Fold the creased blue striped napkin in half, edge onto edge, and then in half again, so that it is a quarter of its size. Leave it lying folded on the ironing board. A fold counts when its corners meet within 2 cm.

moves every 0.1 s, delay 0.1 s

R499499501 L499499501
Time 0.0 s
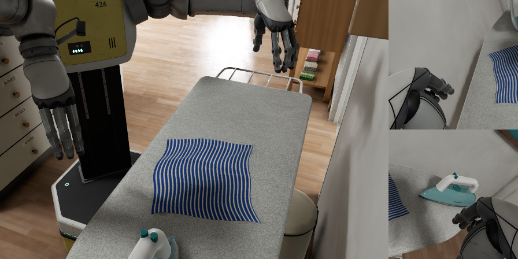C536 R440603393500600500541500409104t509490633i525612635m507613635r489613631e344570419 L546595462500600500459500591104t509510633i525388635m507387635r489387631e565593554

R502502500500501500500t501503501i500497501m500496500r500496500 L498502493500501500500t501496501i500504501m500504500r500504500
R508505499500504500500t501507501i500493501m500493500r500493500 L496506481500504500500t501493501i500507501m500507500r500507500
R515509497500506500500t502510500i500490500m500490500r500490500 L494512467500506500500t501491500i500509500m500510500r500510500
R520511496500508500500t502510500i500490499m500490500r500490500 L493515458500508500500t502490500i500509500m500510500r500510500
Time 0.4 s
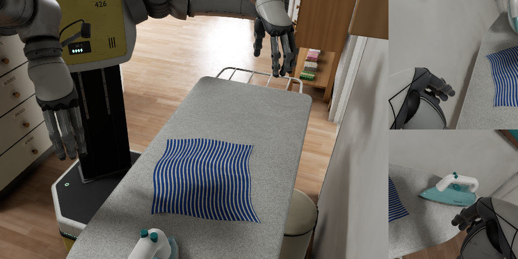C536 R442605393500600500537500407095t510496634i525606636m507607635r489607631e346570418 L546596457500600500463500593095t510504634i525394636m506393635r489392631e565594550

R522512497500509500500t501509500i500491499m500489500r500490500 L493517454499509500500t502490500i500510500m500511500r500510500
R522512498499509500500t501509500i500491500m500489500r500490500 L492517454499509499500t502490500i500510500m500511500r500510500
R522511498499509499500t502510500i500491500m500489500r500490500 L492517454499509499500t502490500i500510500m500511500r500511500
R521512497499509499500t502510500i500490500m500490500r500489500 L491516454499509499500t502490500i500509500m500510500r500511500
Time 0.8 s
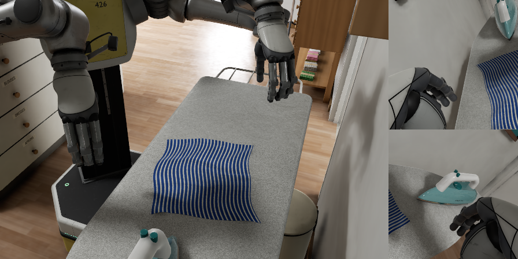C536 R452610391499600500526501403069t512508634i525593635m506593635r489594631e357571417 L543604437500600501475499597068t512491634i525407636m506407635r489406631e562599535

R521512496500509500500t502510500i500490500m500495500r500490500 L492516453498509500500t502490500i500510500m500505500r500510500
R522512497500508500500t501503500i500495500m500495500r500495500 L492517453498509500500t500497500i500504500m500505500r500505500
R522512497499508500500t500503500i500496500m500495500r500497500 L492517453499509500500t500498500i500504500m500504500r500503500
R522512497499509499500t500499500i500499500m500499500 L492517453499508499500t500498500i500504500m500501500
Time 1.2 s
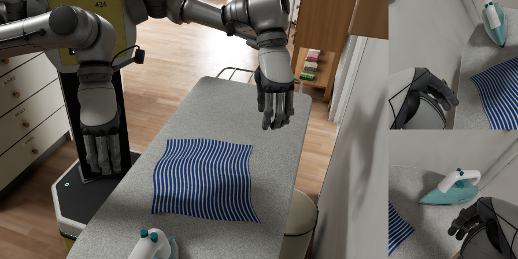C536 R461615389500600501513501401050t513517634i525583635m506584635r489583631e369573417 L540612417499600501488499599050t513482634i525417636m506416635r489417631e556602520

R521512497499509499500t501510499i500494500m500498500 L492516453498508499500t501486498i500510498m500503499
R521512497500509500500t500501500i500499500m500499500 L492517453498509499500t500499500i500500499m500501500
R522512497500509500500t500503500i500498500m500498500 L492517454498509499500t500502500i500497500
R522512497499509500500t500498500i500502500 L493517454499509500500
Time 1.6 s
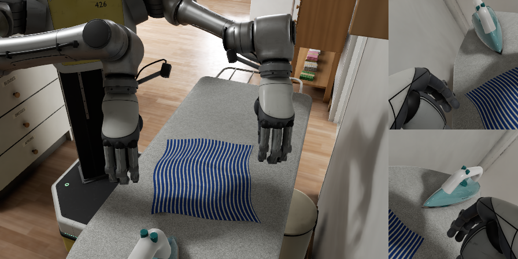C536 R471621387500600501500501400043t514521634i525580635m506582635r489582631e382575418 L537619397500600501500499600040t514476634i525422635m506418635r489418631e547603505

R519511497499508499500t500499500 L493514458499508500500
R515508498499506499500 L493512465498506499500
R509505500499504500500 L495507478498504499500
R504501501m500501500
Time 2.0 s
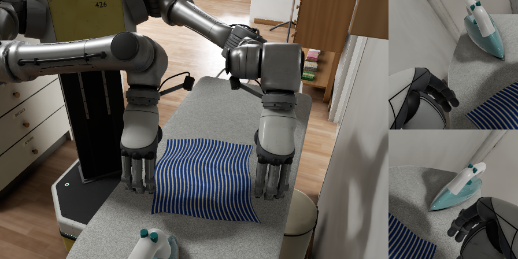C536 R479625386500600501489501401044t514520634i525581635m506581635r489582631e393577421 L534625381500600501511499599045t514480634i525419635m506418635r489418631e535600491

hold
hold
hold
hold
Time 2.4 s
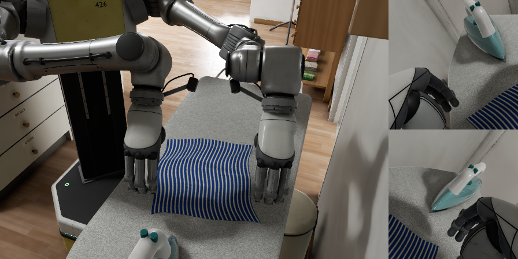C536 R479626386500600500488500401045t514520634i525581635m506582635r489582631e395577422 L534625380500600500512500599045t514480634i525419635m506418635r489418631e533599489

hold
R498498501 L498498501
hold
hold
hold
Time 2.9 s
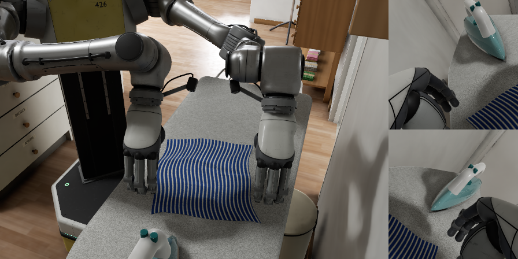C536 R479625386500600500488500401045t514520634i525581635m506582635r489582631e395577421 L534625380500600500512500599045t514480634i525419635m506418635r489418631e533599489

R502506497 L493506498
R506514493500500499500 L488513494
R508522490 L485521492500499500500
R507525490 L486524492
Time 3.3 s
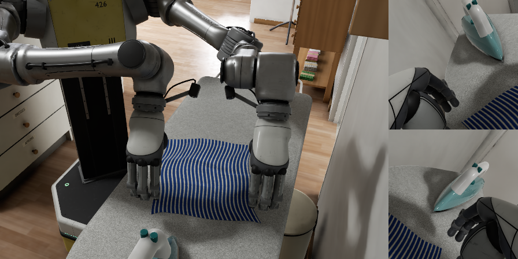C536 R481629384500600500488500401045t514520634i525581635m506582635r489582631e396578422 L531629378500600500512500599045t514480634i525419635m506418635r489418631e532601488

R505522493 L488524495
R503518496e507516502 L492519498
R501513499 L496513500
R500509501 L498509501
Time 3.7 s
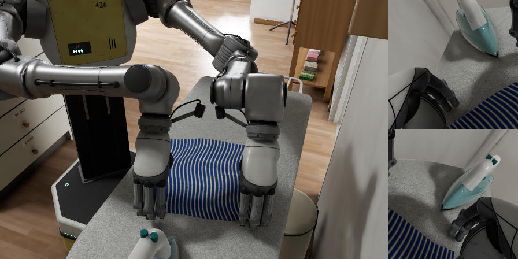C536 R483639380500600500488500401045t514520634i525581635m506582635r489582631e399584423 L528639376500600500511500599045t514480634i525419635m506418635r489418631e529606487

R499505501 L499505501
R499503501 L499503501
R499501501
hold
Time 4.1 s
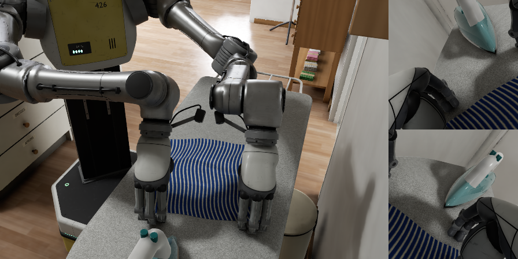C536 R484641380500600500488500401045t514520634i525581635m506582635r489582631e400586423 L527641375500600500511500599045t514480634i525419635m506418635r489418631e528608487

hold
R499501501m500499500 L499501501
R499502501 L499502501
R499503501 Li500499500
hold
L499503501m500501500
R499503501501500500500 Lt500500501
Rt500502500i500497500m500497500r500496500 L499503502t500497500i500503500m500503500r500504500
R499503502t501504500i500495500m500495500r500495500 L499503503t501496500i500504500m500505500r500505500
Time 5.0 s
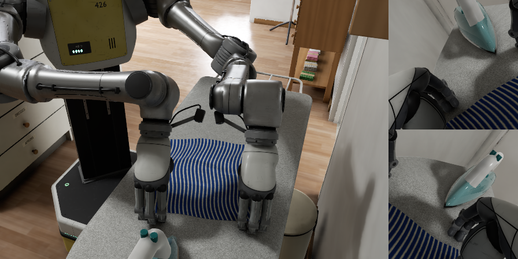C536 R484641380501600500489500401045t514521634i525581635m506582635r489582631e400586423 L527641376500600500511500599044t514479634i525419635m506419635r489418631e528608487

R499504504r500495500 L499503504t501496500i500504500m500505500r500505500
R499503505t501504500m500495500r500495500 L500503504t501496500i500505500m500505500r500505500
R500503505t501504500i500494500m500495500r500495500 L500503504m500505500r500505500
R500503505i500494500m500495500r500495500 L499503504t501497500i500505500m500505500r500505500
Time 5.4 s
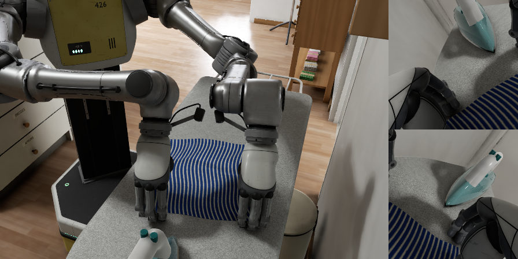C536 R484641381501600500488500401037t514525634i525580636m506575635r489575631e400586423 L528641377500600500511500599035t514476634i525423635m506425635r489425631e529608487

R500504505t500503500m500495500r500495500 L499504505t500497500i500505500m500505500r500505500
R500504505t500503500i500493499m500495500r500495500 L499504505t500497500i500505500m500505500r500505500
R500503505t500503500i500492499m500495500r500495500 L500504505t500497500i500506500m500505500r500505500
R500503506t500503500m500495500r500495500 L500504505t500497500m500505500r500505500
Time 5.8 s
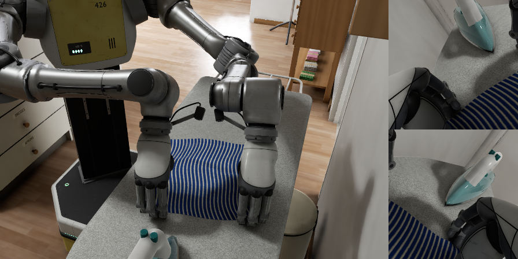C536 R484641383501600499488500401028t515528634i525577636m506569635r489569631e400586423 L527641378500600499511501599027t515472634i525425636m506432635r489431631e530609489

R500503505t500502501i499495500m500495500r500495500 L500504505t500497500i500507499m500505500r500505500
R500503505t500502501i499495500m500495500r500495500 L500504506t501497500i500508499m500505500r500505500
R500504505t500503501m500495500r500495500 L500504506t501497500m500505500r500505500
R500504505t501504500i500494500m500495500r500495500 L500504505t500498501i499506500m500505500r500505500
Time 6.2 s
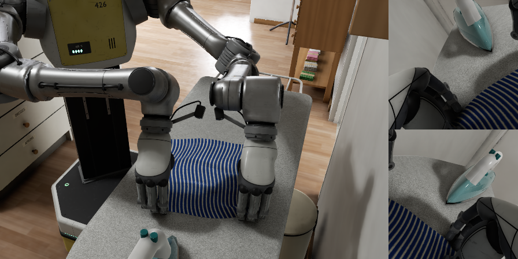C536 R484641384501600500488500401017t516534634i525572636m506563635r489562632e400586423 L528641379500600499511501599017t516467634i525431636m506438635r489438631e531610490

R500503505t501504500i500494500m500495500r500495500 L501504504t500498501i499506500m500505500r500505500
R500504504t501504500i500494500m500495500r500494500 L501504505t500497501i500506500m500505500r500505500
R500504504i500492499m500495500r500494500 L501505505t501495500i500508499m500505500r500505500
Rt501504500i500492499m500495500r500495500 Lt501495500i500508499m500505500r500505500
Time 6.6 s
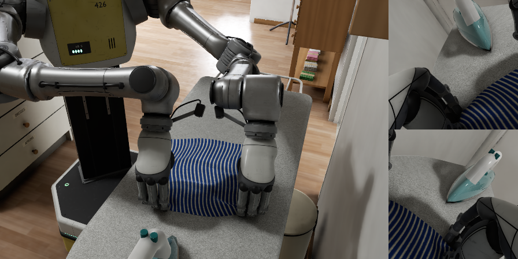C536 R484641385501600500488500401007t517539634i525569637m506556635r489555632e399586423 L528641380500600499511501599007t516463634i525435636m506445636r489444632e532611491

Rt501504500i500491499m500495500 Lt501495500i499508499
R500504502i500493500 Lt501495500i500506500
Rt501505500i500494500 Lt501494500i500506500
Ri499493499 Lt501497499i500507498
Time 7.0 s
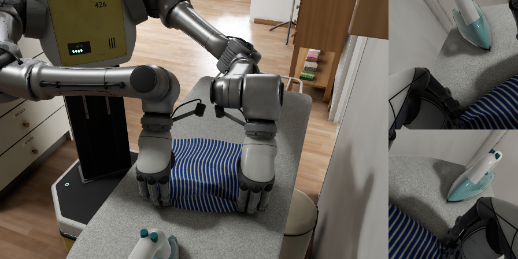C536 R484641386501600500488500401000t517541635i525559636m506553636r489551632e400586423 L528641381500600500511500599000t517460635i525442636m506447636r489448632e533611491

Rt501506499i499493498m500498499 Lt501494498i499504498m500503498
Ri499496498m500496498 Lt501488497i498506498m500505498
Rt501511497i498494498m500495498 Lt502483495i497508497m500506497
Rt502515495i498492497m499493497 Lt502483494
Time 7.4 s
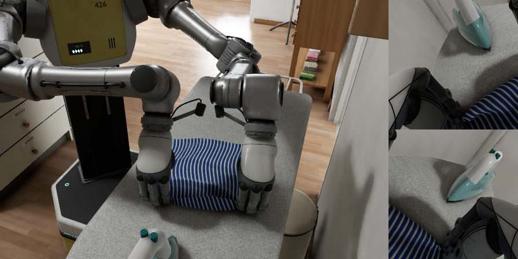C536 R484641386500600500488500401000t517542635i525556636m507554636r489551632e400586423 L528641381500600500511500599000t517459635i525445636m507447636r489448632e533611491

Rt502516494i498491497 Lt502483494
Rt502516495 Lt502484494
R499504501t502515495 L499504501t502483494
R499499501t502515494 L499500501t502484495
R499494502501500500500t502515494 L500494502501500500500t502484495
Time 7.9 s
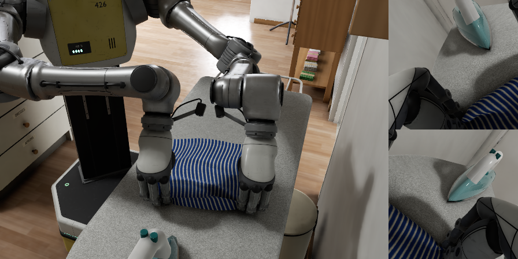C536 R484641386500600500489501401000t517543635i525556636m506553636r489551632e400586423 L528641381500600500511500599000t517459635i525445636m507447636r489448632e533611491

R499484504502500500500t502516495 L500486504502500500500t502484495
R498475506502500500500t502516495 L500476506502500500500t502484495
R499470511503499499500t502516495 L500470511504500499500t502484495
R499470515505499499500t502516495 L501468515505501499500t502484495
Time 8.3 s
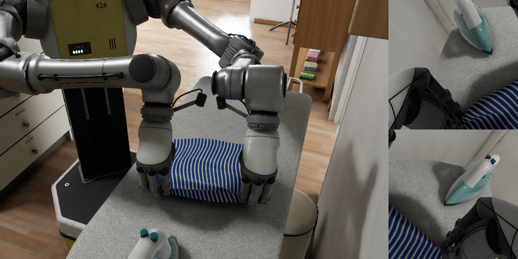C536 R484634387500600503489503401000t517543635i525556636m506553636r489551632e399583423 L529634382500600503511497599000t517459635i525445636m507446636r489448632e533608491

R501472520507500499500t502516495 L501472519507501499500t502484495
R501476525508500500500t502516495 L501476524507500499500t502484495
R500483530507500500500t502516495 L500483529507500500500t502484495
R498489533506500500500t502516494 L498489532507500500500t502484495
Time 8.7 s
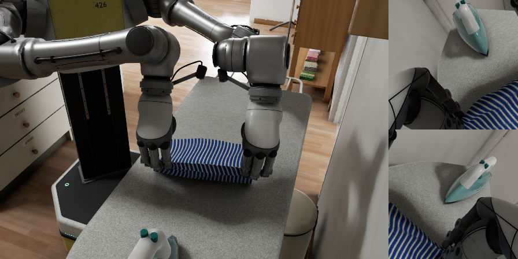C536 R485623397502599512489513401000t517543635i525556636m506553637r489551632e399577423 L529624391502599511511488599000t517458635i525444636m507446637r489448632e536601492

R497497535506500500500t502516494i498491496 L497496534507500499500t502484495i498509497
R497503535506500500500t502516494e499501500 L497502534506500499500t502484495
R498509534506500499500t502516495e500499500 L498509533506500500500t502484494
R498513532506500499500t502516495e500498500 L499514532507500500500t502483494i498509496
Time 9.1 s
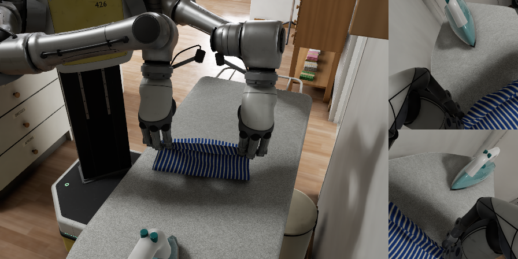C536 R485622411502598520489520403000t517543635i526556636m506553637r489551632e399576423 L529623405503598519511481597000t517458635i525445636m507446637r489448632e543602499

R499519529507500500500t502516495e504506501 L500519529508500500500t502483494
R501521526508500500500t502516494 L501520525508500500500t502483494
R502522522507500500500t502516494 L502521521507500500500t502484495
R502517517506500499500t502516494 L501517516506500500500t502484495
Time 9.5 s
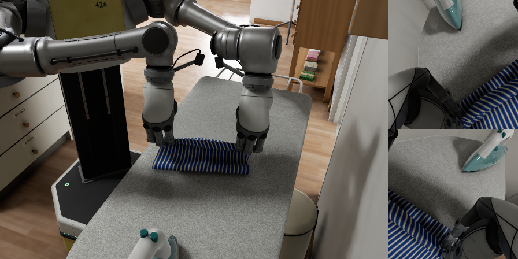C536 R485630423503596529489529405000t517543635i526556636m506553637r489551632e400578423 L530631417503596529511471595000t517458635i525444636m507446637r489448632e547606506

R500510510t502516495 L500510510t502484495
Rt502516495 Lt502484494
Rt502516495 Lt502484494
Rt502516494 Lt502484494
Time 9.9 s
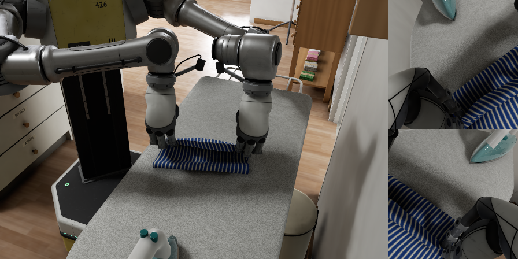C536 R486634427504594533490533406000t517543635i526556636m506554637r489551632e400581423 L530634420503594533511467594000t517458635i525444636m507446637r489448632e548608509

Rt502515494 L499500501t502484495
R499502501t502515494 L499502501t502484495
R499505501499500500500t502516495 L499505501499500499500t502484495
R499508501498500500500t502516495 L498507501498500499500t502484495
R499509501497500500500t502516495 L498508502497500500500t502484494
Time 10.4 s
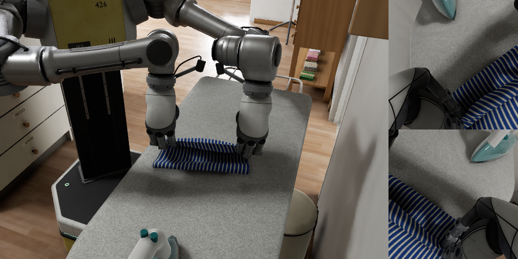C536 R486635427504595532490533406000t517543635i526556636m506553636r489551632e400582423 L531636421504595532511468594000t517458635i525444636m507446637r489448632e548609509

R499508501t502516494 L499507502t502484494
R498505502t502515495i497491497m500494497 L499505501t502484495i498510497
R498502502499500500500t501508496i498497499m501500498r500505500 L499502502499500500500t501491497i499504499m499501498r500495500
R499500503t499496499i500508500m501511500r500516501 L499499503t499503498i500491500m499490499r500486500
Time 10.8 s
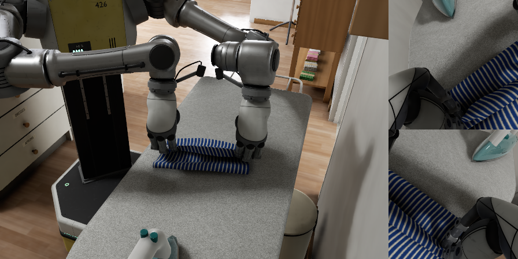C536 R486639427503595530490530405000t517543635i525556636m506553637r489551632e401583423 L531639421504595530511470595000t517458635i525444636m507446637r489448632e549611511

R499498505t498487499i500514500m500512498r500518500 L499497505t498512499i500484501m499483500r500482500
R499497505t498485500i500515499m500515499r500512500 L499497505t498514499i499485499m500485499r500489500
R499497504m500510500r500508499 L499498504t498510500i500490499r500492500
R500498504t499496500i500504500 L499498504i500497499
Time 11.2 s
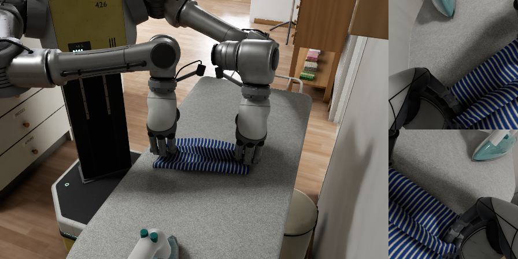C536 R486639428503596529490529405018t516533634i525569636m506566635r489569632e401583424 L531639422504596529511471595020t516467634i525431636m506431636r489432631e549612513

R499498504 L499498504m500499500
R499497505 L500497506
R499496510502500500500i500499500 L501496510502500499500e503495503
R499495515504500500500 L503495514504500499500e504492503
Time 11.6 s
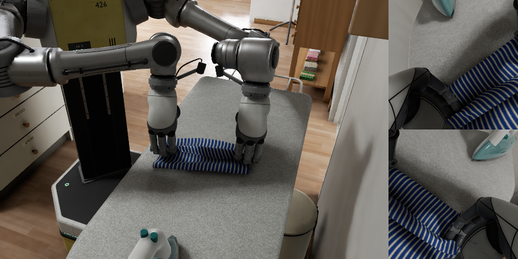C536 R486638430503596529490529405028t515529634i525573636m507572635r489573631e402583424 L531638424504596529511471595027t515471634i525428635m507428635r489428631e550612514

R499497518505500500500 L503495516505500500500
R499498519505500499500 L503497518505500500500
R499499520505500499500e503502501 L504498518505500499500
R499499519505500500500e503496501 L504499518505500499500e502498502
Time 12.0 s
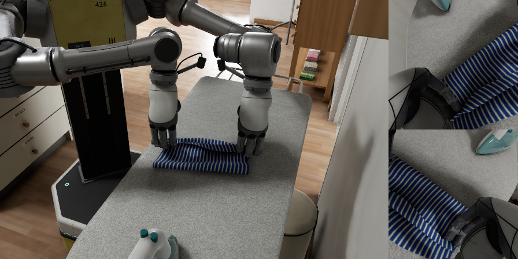C536 R487637437504594535490535407027t515529634i525572635m507572635r489573631e403584424 L533637430504594535510465593027t515471634i525428635m507428635r489428631e553609517

R498501514504500500500e502497501 L503501514504500500500e502499503
R498503509503500500500 L502503509503500500500
R499505504 L500504504
R499505502 L498505501
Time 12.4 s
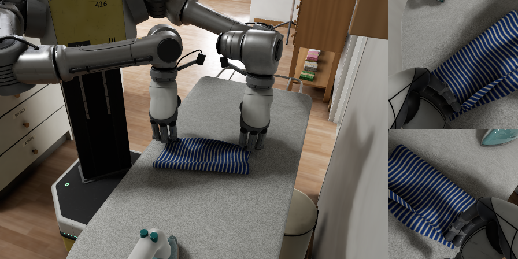C536 R487638443504592540489540409027t515529634i525572635m507572635r489573631e403583424 L535638436505592540510460591027t515471634i525428635m507428635r489428631e554609520

R499504501 L498504501
R498500501i500501500 L499501501
R499494501 L499495501i500498501m500499501
R498486499499500500500t500499500i500504500m500502500r500501500 L499487500500500500500t500502500i500495501m500496501r500497500
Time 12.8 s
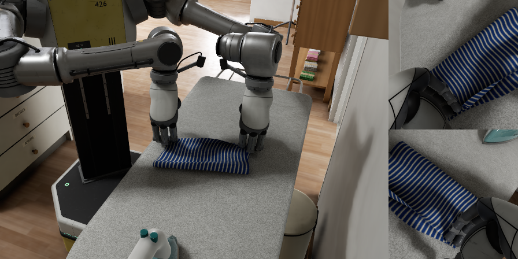C536 R487639443504591540490540409027t515529634i525571635m507572635r489573631e403583425 L535639436505592540510460591026t515471634i525430635m507428635r489428631e554609520

R494477491494500500500t499495500i500506500m500506500r500505500 L500477491495500501500t499506500i500491500m500493500r500494500
R490471483489500501500t499492500i500508500m500509500r500508500 L501470481489500501500t499508500i500491500m500491500r500491500
R487471476487500501500t499493500i500506500r500507500e492464500 L503471475486500501500m500494500
R486475476487500501500i500504500e491463501 L504475475486501501500
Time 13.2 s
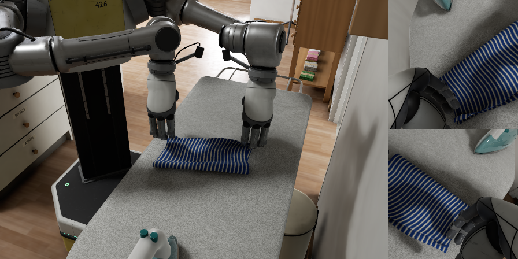C536 R485631439504594533489533406037t514524634i525578635m507578635r489578631e402577424 L535631432504594533510466594039t514476634i525421635m507421635r489422632e554607519

R490484484491500501500 L502485483491500501500
L500494494496500500500
hold
L500499501
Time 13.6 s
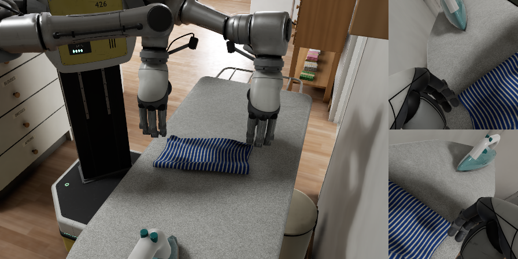C536 R481624432502598521489521403045t514520634i525581635m507581636r489582631e399566424 L536625424503598521511479597045t514479634i525419636m507419635r489418632e553606517

R499500501 L499499502
R502503503503500499500 L497503504503500500500
R507507506506500499500 L495507507506500499500
R511511508508500499500 L494511509509500499500
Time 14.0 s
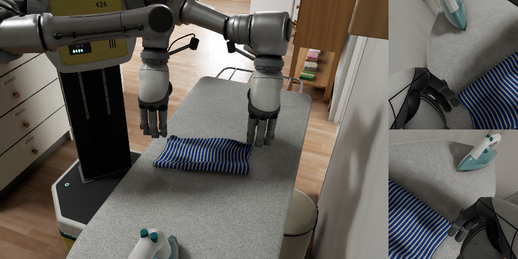C536 R482625433503597522489522403045t514520634i525581635m507581636r489582631e399567424 L536625425503598522511478597045t514479634i525419636m507419635r489418632e554606517

R512514510509500499500 L495513512510500499500
R510516513509500499500 L496515514509499499500
R506516515507500499500 L497515515506499499500
R503515515504500499500 L499514515503500500500
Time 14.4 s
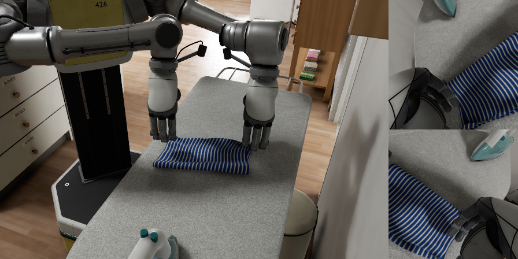C536 R487631437503594534489534407045t514520634i525581635m507581636r489582631e403573425 L535631430504594534510465593045t514479634i525419636m507419635r489418632e553606516

R500512514 L501512515
R500507514 L501507514
R500502515 L500502514
R500500513 L500499513
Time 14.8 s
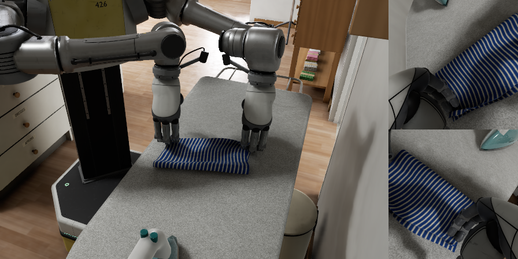C536 R488636443504593537490538408045t514520634i525581635m507581636r489582631e405577426 L536636436504593537510463592045t514479634i525419636m507419635r489418632e555609522

R500501511 L501500511
R500502507 L500502507501500500500
R499503503 L499504503
R499504501 L499504501
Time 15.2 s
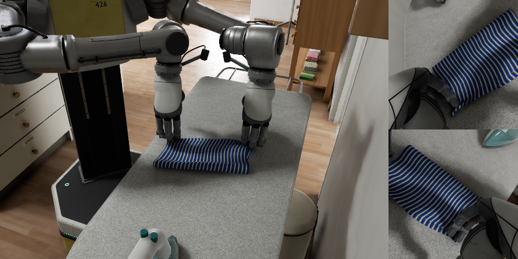C536 R489637447504593537490537408045t514520634i525581635m507581636r489582631e407577426 L536637440504593537510463592045t514479634i525419636m507419635r489418632e556610525

R499503501 L499502501
R499501501 L499501501
hold
hold
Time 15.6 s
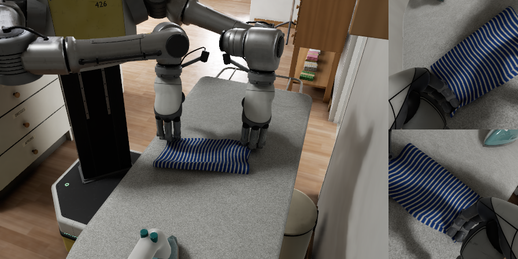C536 R489638447504593537489537408045t514520634i525581635m507581635r489582631e407578426 L536638440504593537510463592044t514479634i525419635m507419635r489418632e556610526

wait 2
R498492502i500501501 L499492502500501500500
R497482502 L499483502500503500500i500498500
R494470500499499500500 L497474501499507501500i500499500
R489463496497498500500 L493471500498510502500
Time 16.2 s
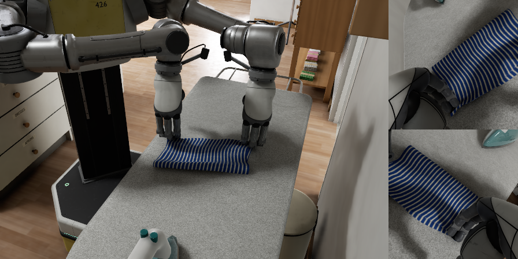C536 R489635448504593537490537408045t514520634i525582636m507581635r489582631e407576427 L536635441504593537512463592045t514479634i525418636m507419635r489418632e557609526

R479461489494496499500 L490475500497514503500i500501500
R470465481492495500500 L488483499498516503500
R464472475492494500500 L485488498498517504500
R461478472492494500500 L483490498497517504500
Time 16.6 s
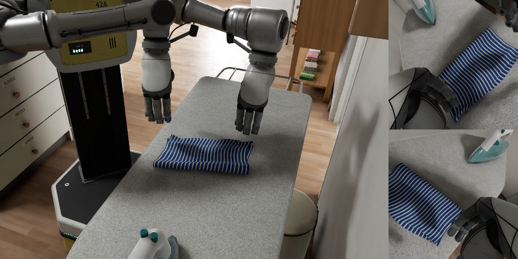C536 R481620443503595530494530405045t514520634i525582636m507581635r489582631e399566425 L533626440508594533531467589045t514479634i525419636m507419635r489418632e557605524

R459483471492494500500 L482492498497518504500
R459484471492495500500 L480493498497518504500
R459485471492495500500e454495493 L478495498497517504500
R458486471492494500500 L478497498497517504500
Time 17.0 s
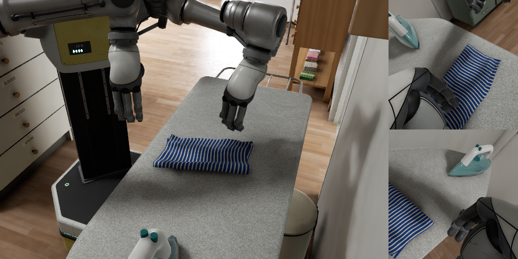C536 R465613430502598519503519402045t514520634i525582636m507581635r489582631e380559421 L526623439510596526555473579045t514479634i525419636m507419635r489418632e555605521

R457486472491493501500 L478498497498517504500
R458485473491493501500 L477498497498517504500
R464487478492495500500 L476499498497517503500
R472490483493496500500 L477500498497517504500
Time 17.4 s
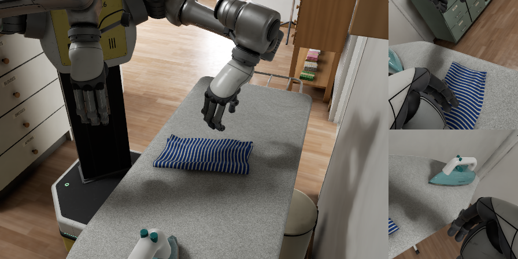C536 R447607418500600506512506401045t514520634i525582636m507581635r489582631e359556420 L517622437510597520574479564045t514479634i525419636m507419635r489418632e553606516

R485494491 L477501497497517504500
R495497497 L477501497497517504500
L478502497497517504500
L478503497498517504500
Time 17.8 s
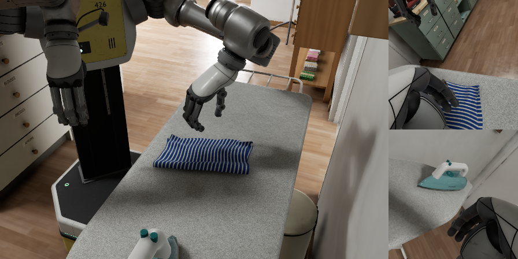C536 R440604413500600500516500401045t514520634i525582636m507581635r489582631e350555421 L508623436510599513589486544045t514479634i525419636m507419635r489418632e550609511

L478503498497517504500
L478503498497518504500e492498488
L480503498497518503500e495492490
R499500501 L480503498497517503500e493495488
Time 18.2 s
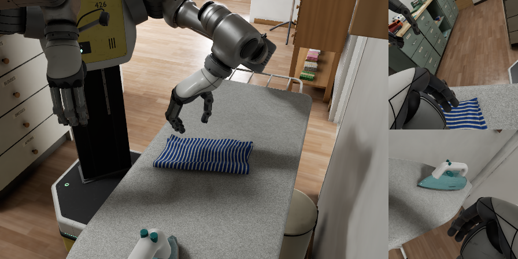C536 R440604413500600500516500401045t514520634i525582636m507581635r489582631e350555421 L498624434506600507598492520045t514479634i525419636m507419635r489418632e546610506

L480504498497517504500
L482504498498517504500
L484504499498514503500
L488503500498511503500e494498492
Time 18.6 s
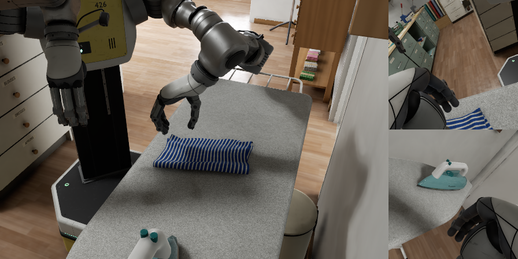C536 R440604413500600500516500401045t514520634i525582636m507581635r489582631e350555421 L490626433503600502600498495045t514479634i525419636m507419635r489418632e542609501

L493501500e498495496
hold
R500499501 L499499501500500500500
hold
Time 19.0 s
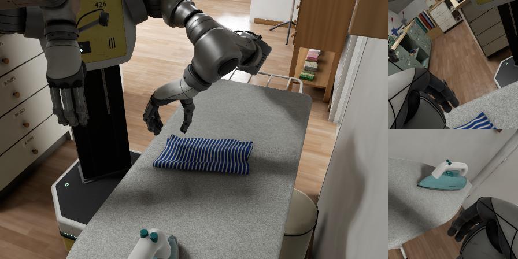C536 R440604413500600500516500401045t514520634i525582636m507581635r489582631e350555421 L487627432500600500599500486045t514479634i525419636m507419635r489418632e541609500

hold
L500499501
hold
R500499502 L501499502
hold
L500499501
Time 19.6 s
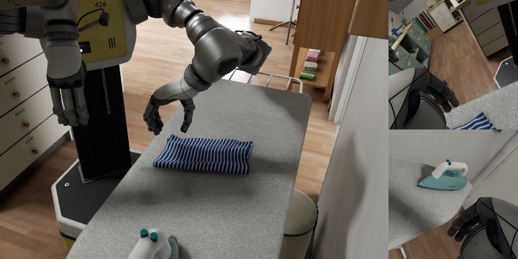C536 R440604413500600501516501401045t514520634i525582636m507581635r489582631e350555421 L487627433500600500599500486045t514479634i525419636m507419635r489418632e541609500

hold
hold
L497511501
L494522501499501500500
L494527501
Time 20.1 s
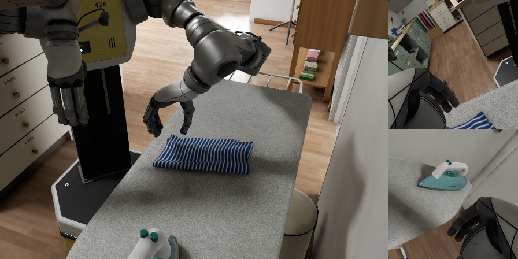C536 R440604413500600500516500401045t514520634i525582636m507581635r489582631e351555421 L487630432500600500599500485045t514479634i525419636m507419635r489418632e541609500

L497524501
L499517501
L499510501
L499505501
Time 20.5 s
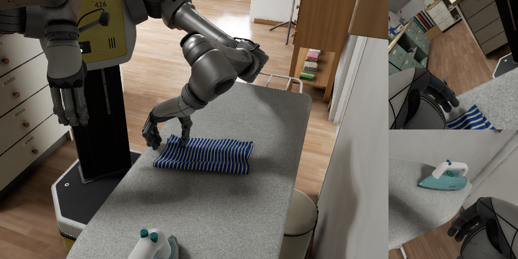C536 R440604413500600501516501401045t514520634i525582636m507581635r489582631e351555421 L486639432500600500599500485045t514479634i525419636m507419635r489418632e540615501

L499503501
hold
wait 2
L500500502
L500501502
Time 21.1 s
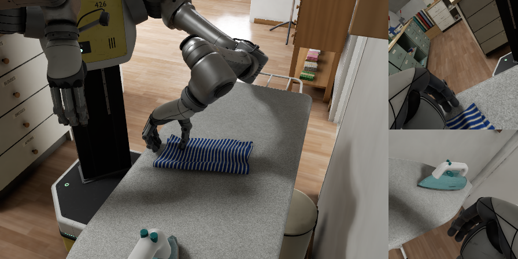C536 R440604413500600500516501401045t514520634i525582636m507581635r489582631e351555421 L485641432500600500599500485045t514479634i525419636m507419635r489418632e540616502

L500501501
L500502501
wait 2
Lt500497500i500503500m500504500r500504500
L501502501t501496500i500505500m500505500r500505500
L503502500m500505500r500505500
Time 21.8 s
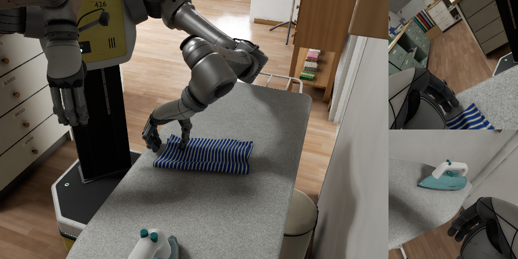C536 R440604413500600500516500401045t514520634i525582636m507581635r489582631e351555421 L485641432500600500599500485044t514479634i525419635m507419635r489419632e540617502

L504502500t501496500m500505500r500505500
L504502501i500506500m500505500r500505500
L504502501t500497501m500505500r500505500
L505502500t500497501i500506500m500505500r500505500
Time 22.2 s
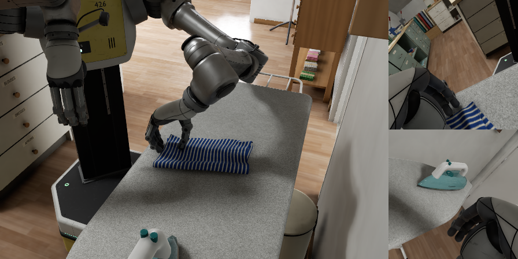C536 R440604413500600500516500401045t514520634i525582636m507581635r489582631e351555421 L486641432499600500599501485035t514474634i525421636m507427635r489426631e540617502

L505503500t501496500i500507499m500505500r500505500
L504503501t501496500i500507500m500505500r500505500
L504503501t501496500i500506500m500505500r500506500
L504502501i500506500m500505500r500506500
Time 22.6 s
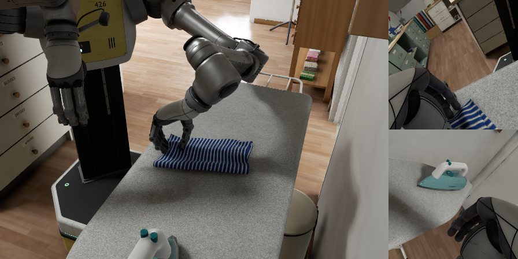C536 R440604413500600500516500401045t514520634i525582636m507581635r489582631e351555421 L488641432500600499599500485023t515469634i525427636m507433635r489432632e540616502

L505503501t501496500i500508499m500505500r500506500
L505503500t501496500i500508499m500505500r500506500
L505503500t501496500i499508499m500506500r500506500
L504503501t501497501i499506500m500505500r500506500
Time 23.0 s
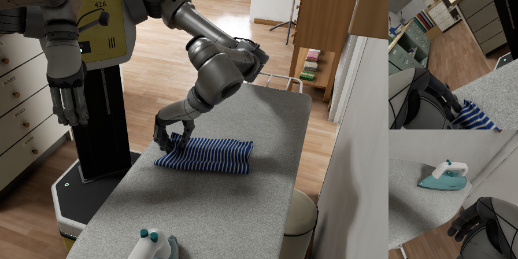C536 R440604413500600500516500401045t514520634i525582636m507581635r489582631e351555421 L489641432499600500599501485012t516464634i525432636m507439636r489440632e541616502

L504503501t500497501i500505500m500505500r500506500
L504503501t501496500i500505500m500505500
Lt501495500i500506500m500506500r500503499
Lt501495500i500506500m500501500
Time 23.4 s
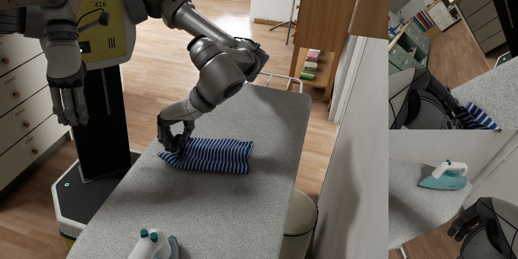C536 R440604413500600500516500401045t514520634i525582636m507581635r489582631e351555421 L490641431500600499599500484001t517459635i525440636m507444636r489447632e541616502

Lt501494500i500507499m500500499
Lt501495499i499504499m500504499
Lt501491497i498506498m499507498
Lt502486495i498509496m499509497
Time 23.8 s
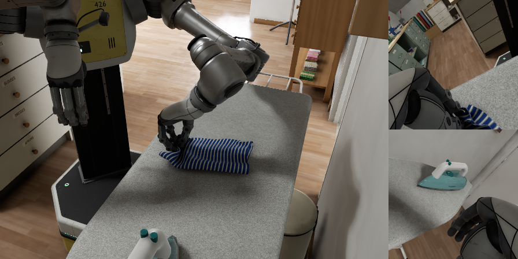C536 R440604413500600500516500401045t514520634i525582636m507581635r489582631e351555421 L490640431500600499599500484000t517458636i526442637m507443637r489449631e541616502

Lt502483494i498510496m499509497
Lt502483494
Lt502483494
Lt502483494
Lt502483494
Lt502483494
L501499501500500500500t502483494
L502496501t502483494
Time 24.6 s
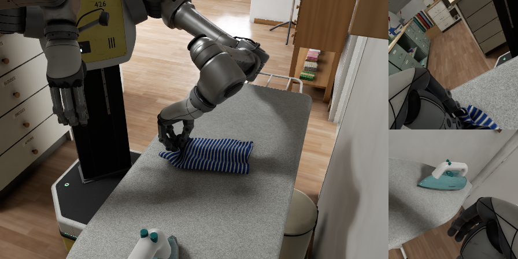C536 R440604413500600500516500401045t514520634i525582636m507581635r489582631e351555421 L490640432500600499599500484000t517458635i525443636m507445637r489449631e541616503

L504492501501499499500t502483494
L504484501t502483494
L504475500501499499500t502483494
L506470499t502483494
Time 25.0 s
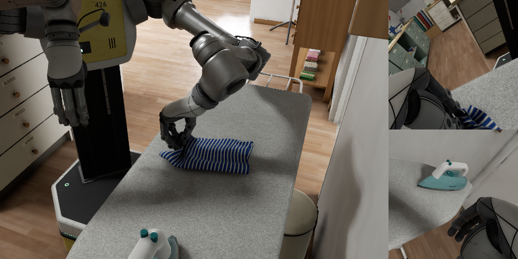C536 R440604413500600501516501401045t514520634i525582636m507581635r489582631e351555421 L492637432500600500599500485000t517458635i525444636m507445637r489449631e542614502

L510469498500499498500t502483494e505470495
L514470497500500496500t502483494e506466497
R500499501 L519474498499500495500t502483494e506466498
L521481500499501494500t502483494e506472502
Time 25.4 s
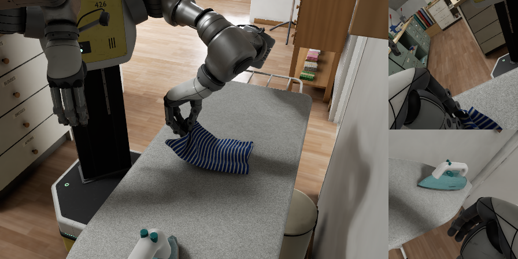C536 R440604413500600500516500401045t514520634i525582636m507581635r489582631e351555421 L496625430503600500599497486000t517458635i525444636m507445637r489449631e544602501

L523489501499502493500t502483494e505475502
L523498502499503491500t502483494e504482503
L523506502499503491500t502483494e505486506
L523513501499503492500t502483494e504491505
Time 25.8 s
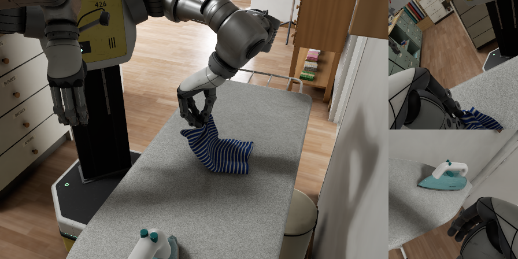C536 R440604413500600500516500401045t514520634i525582636m507581635r489582631e351555421 L506620430513599498598487483000t517458635i525444636m507445637r489449631e546592502

L522517499498503494500t502483494e502498502
L518518498499502495500t502483494
L512514498499501496500t502483494
Lt502483494
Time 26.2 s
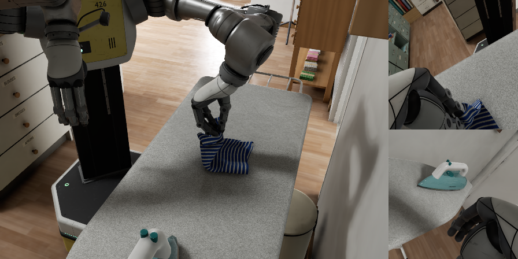C536 R440604413500600500516500401045t514520634i525582636m507581635r489582631e351555421 L516627429522597496595478480000t517458635i525444636m507445637r489449631e548590504

Lt502483494
Lt502483494
Lt502483494
Lt502483494
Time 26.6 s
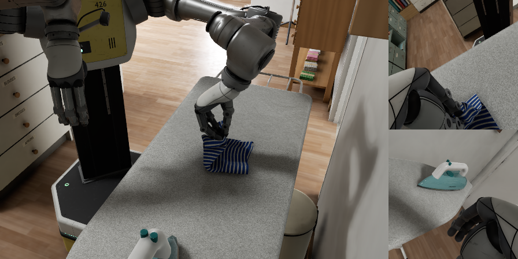C536 R440604413500600500516500401045t514520634i525582636m507581635r489582631e351555421 L517629429524597495595476480000t517458635i525444636m507445637r489449631e548591504

Lt502483494
Lt502483494
Lt502483494
Lt502483494
Lt502483494
Lt502483494
L499500501t502483494
L501505500500501499500t502483494
L504511500499501498500t502483494
L507517500499501497500t502483494
L509520500499500497500t502483494
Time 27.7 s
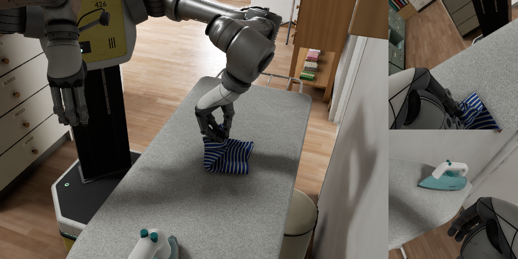C536 R440604413500600500516500401045t514520634i525582636m507581635r489582631e351555421 L518631428525597495594474479000t517458635i525444636m507445637r489449631e548592504

L508517499499500498500t502483494
L506512500t502483494
L504505501500500499500t501489496i499505498m500503497r500496501
L503501501t500500498i500495499m500493498r500488501
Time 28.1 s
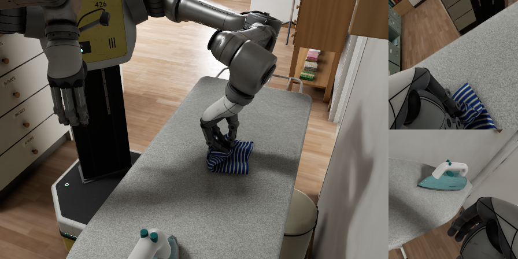C536 R440604413500600501516501401045t514520634i525582636m507581635r489582631e351555421 L521638428528596494594471479000t517458635i525444636m507445637r489449631e548595505

L503498500t499509499i500485501m500488498r500482501
L503498500t498511500i500487500m500486499r500487500
L503498500m500491500r500492500
L502498501
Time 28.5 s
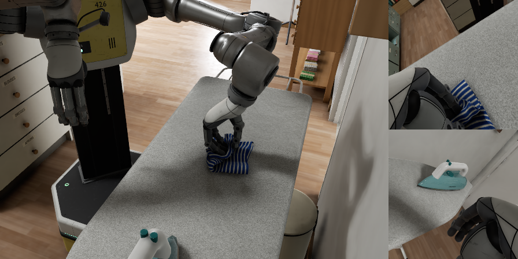C536 R440604413500600500516500401045t514520634i525582636m507581635r489582631e351555421 L523638428528596494593471479016t516465634i525432636m507434635r489433632e548595505

L502498501t500501500
L503498501
L505496501499500498500i500501500
L508494502499500496500
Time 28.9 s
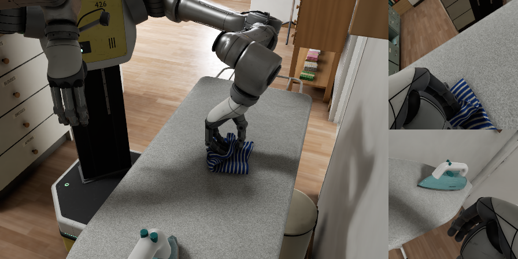C536 R440604413500600500516500401045t514520634i525582636m507581635r489582631e351555421 L524638428528596494593471479022t515468634i525430636m507430635r489430632e549595506

L512494503499500495500
L515496504499500495500
L518497504499500495500
L519498504499500495500
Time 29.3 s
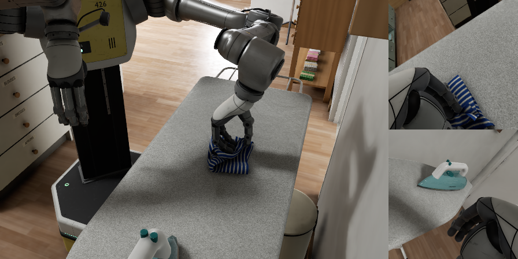C536 R440604413500600500516501401045t514520634i525582636m507581635r489582631e351555421 L530636428534594493591465480022t515468634i525431636m507430635r489430632e550593507

L518499504499500496500
L516500503499500497500
L511503503
L506507502
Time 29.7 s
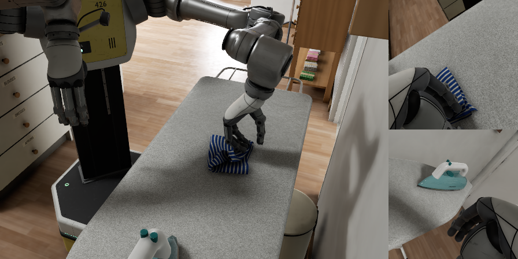C536 R440604413500600500516500401045t514520634i525582636m507581635r489582631e351555421 L538636429539592491589460480022t515468634i525431636m507430635r489430632e551592509

L502508501
L500507501
hold
Li500498500
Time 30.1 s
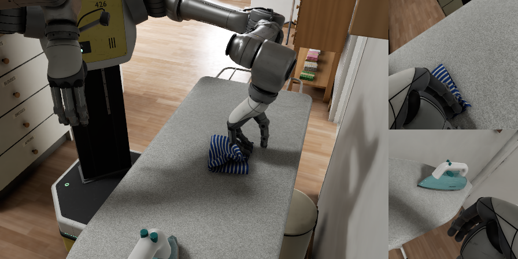C536 R440604413500600500516500401045t514520634i525582636m507581635r489582631e351555421 L539639429540591491589460480021t515468634i525432635m507431635r489430632e552594510

hold
Li500497501
Li500496501m500499501
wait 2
L500495501t500503500i500492501m500495501r500497500
L500487501t499506500i500487501m499490501r500494500
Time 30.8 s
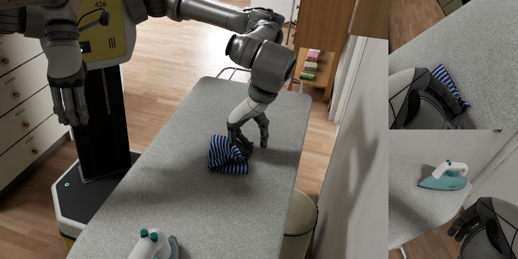C536 R440604413500600500516500401045t514520634i525582636m507581635r489582631e351555421 L539639430539591491589460480021t515469634i525432635m507431635r489430632e552594510

L499475499500500501500t499509499i500484500m499487500r500491500
L496465497501499502500t499509500i500492500m500492500r500491500e495478490
Re501502499 L492462491501498505500i500499500e491471485
L488464485501497507500m501500500e486474478
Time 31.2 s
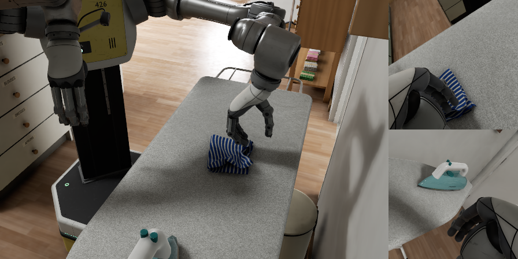C536 R440604413500600500516500401045t514520634i525582636m507581635r489582631e351555421 L539628429538592492590462481045t514478634i525416636m506418636r489419632e551589509

Re500503499 L485469479501496508500e482480473
L484473477501496508500
L485477479501497506500
L488485485501498504500
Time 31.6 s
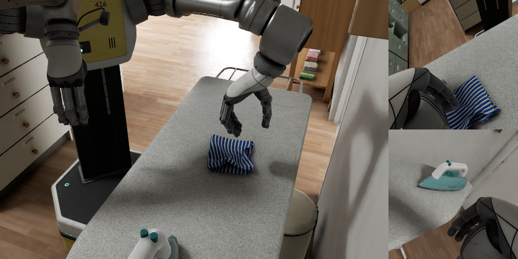C536 R440604413500600500516501401045t514520634i525582636m507581635r489582631e351555421 L533616420527596496595473485046t513480634i525418636m507418636r489418632e545579500

L493490491
L497496498
hold
hold
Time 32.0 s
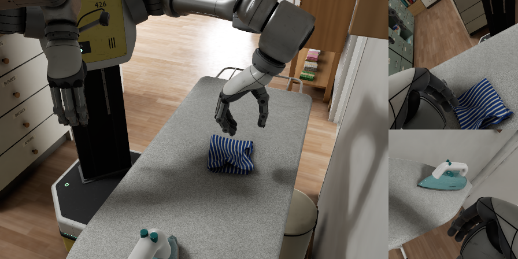C536 R440604413500600500516501401045t514520634i525582636m507581635r489582631e351555421 L530613416524597497596475486046t513480634i525418636m507418636r489418632e540577495

L503505507499504499500e503499504
L507511512499507497500e508497511
L510516517498509496500e512502513
L511518519498511495500e513508516
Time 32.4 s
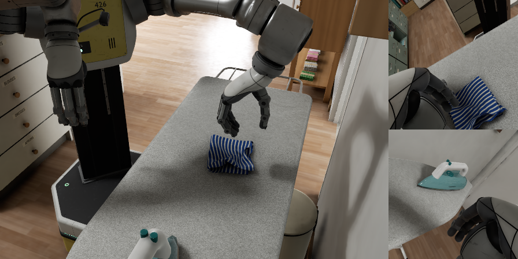C536 R440604413500600501516501401045t514520634i525582636m507581635r489582631e351555421 L532616419527596494594472480046t513480634i525418636m507418636r489418632e542576497

L511521518498512495500e511511513
L510522516498511495500
L509526513499509495500
L508526511499506497500
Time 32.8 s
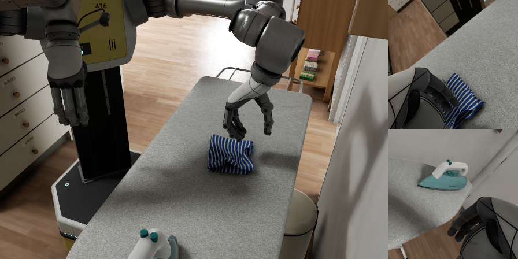C536 R440604413500600501516501401045t514520634i525582636m507581635r489582631e351556421 L537626426532594486587465466046t513480634i525418636m507418636r489418632e548580505

L505525508500503499500
L504520505
L502513502
L500507501
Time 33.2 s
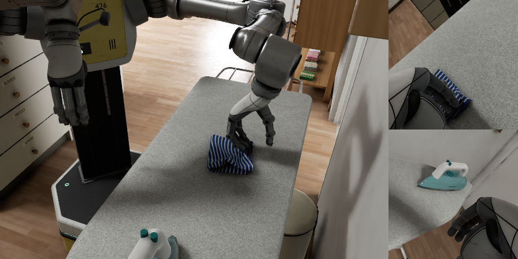C536 R440604413500600500516500401045t514520634i525582636m507581635r489582631e351556421 L540636428534593485585463463046t513480634i525418636m507418636r489418632e551585508

L501502502
L502501503
L503500504
L503500504
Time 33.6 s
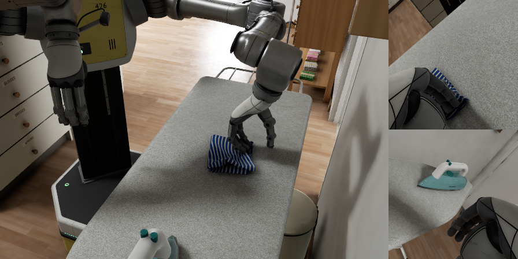C536 R440604413500600500516500401045t514520634i525582636m507581635r489582631e351556421 L541637428534593485585463463046t513480634i525418636m507419636r489418632e551586509

L501501503
L500503502
L499503501
L499503501
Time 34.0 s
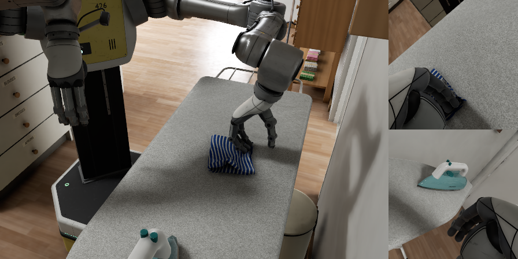C536 R440604413500600500516500401045t514520634i525582636m507581635r489582631e351556421 L541638429533593485585463463045t513480634i524419635m507419636r489418632e552587510

L500503500
Li501498500
Lm499499500
hold
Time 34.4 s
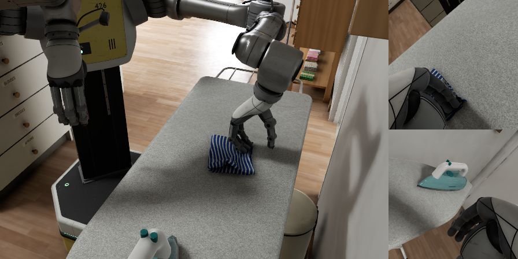C536 R440604413500600500516500401045t514520634i525582636m507581635r489582631e351556421 L541638429533593485585464463044t513480634i525420635m507420635r489418632e552587509

Li500497501m499498500
Lm500498500
L500501501
L501496501i500496501
L501488501
L499475500500498500500i501497500
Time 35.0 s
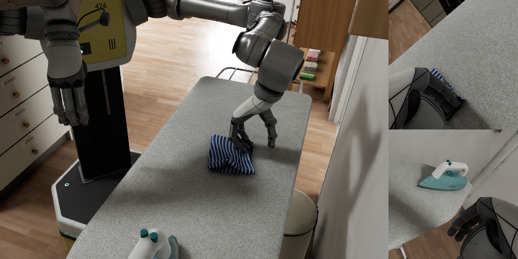C536 R440604413500600501516501401045t514520634i525582636m507581635r489582631e351556421 L542637429533593485585464463046t513480634i525418636m506418635r489418632e552587509

L495465497500496501500i500501499m500501500
L490463491501492503500i500502499
L486467485501489505500
L482471480502488506500i500501500
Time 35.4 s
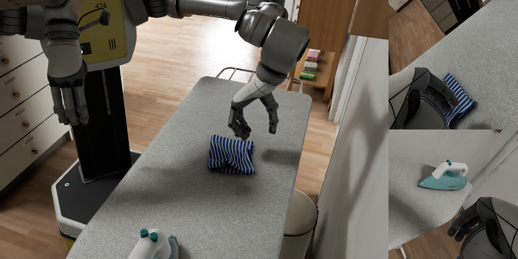C536 R440604413500600500516500401045t514520634i525582636m507581635r489582631e351556421 L539624427531594488589467469046t513480634i525418635m506419635r489418632e550581507

L479475477502488505500
L481480480501490504500
L485485484500492503500
L491491492
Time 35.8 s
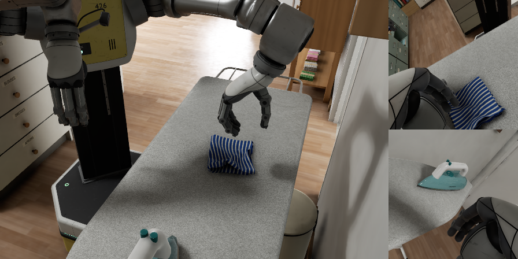C536 R440604413500600501516501401045t514520634i525582636m507581635r489582631e351556421 L532615418526597495595474483046t513480634i525419635m506419635r489418632e542577498

L496496498
hold
hold
L499499501500500500500
hold
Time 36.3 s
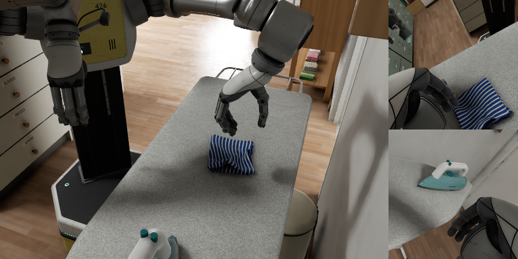C536 R440604413500600500516500401045t514520634i525582636m507581635r489582631e351556421 L530613416525597496596475485046t513480634i525419635m506419635r489418632e540576496

hold
hold
hold
hold
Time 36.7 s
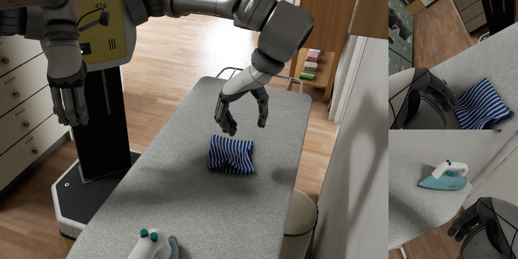C536 R440604413500600500516501401045t514520634i525582636m507581635r489582631e351556421 L530613416525597496596475485046t513480634i525419635m506419635r489418632e540576495

hold
hold
hold
hold
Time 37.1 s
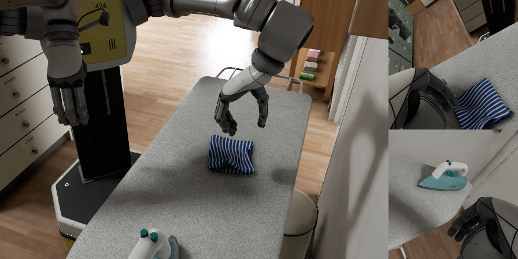C536 R440604413500600500516501401045t514520634i525582636m507581635r489582631e351556421 L530613416525597496596475485046t513480634i525419635m506419635r489418632e540576495

hold
hold
hold
hold
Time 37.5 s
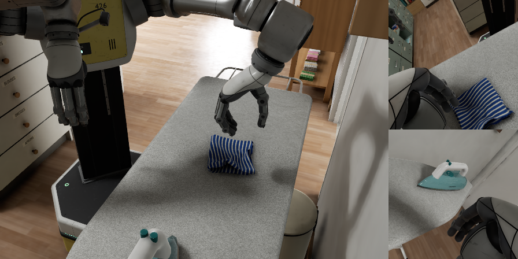C536 R440604413500600500516501401045t514520634i525582636m507581635r489582631e351556421 L530613416525597496596475485046t513480634i525419635m506419635r489418632e540576495

done
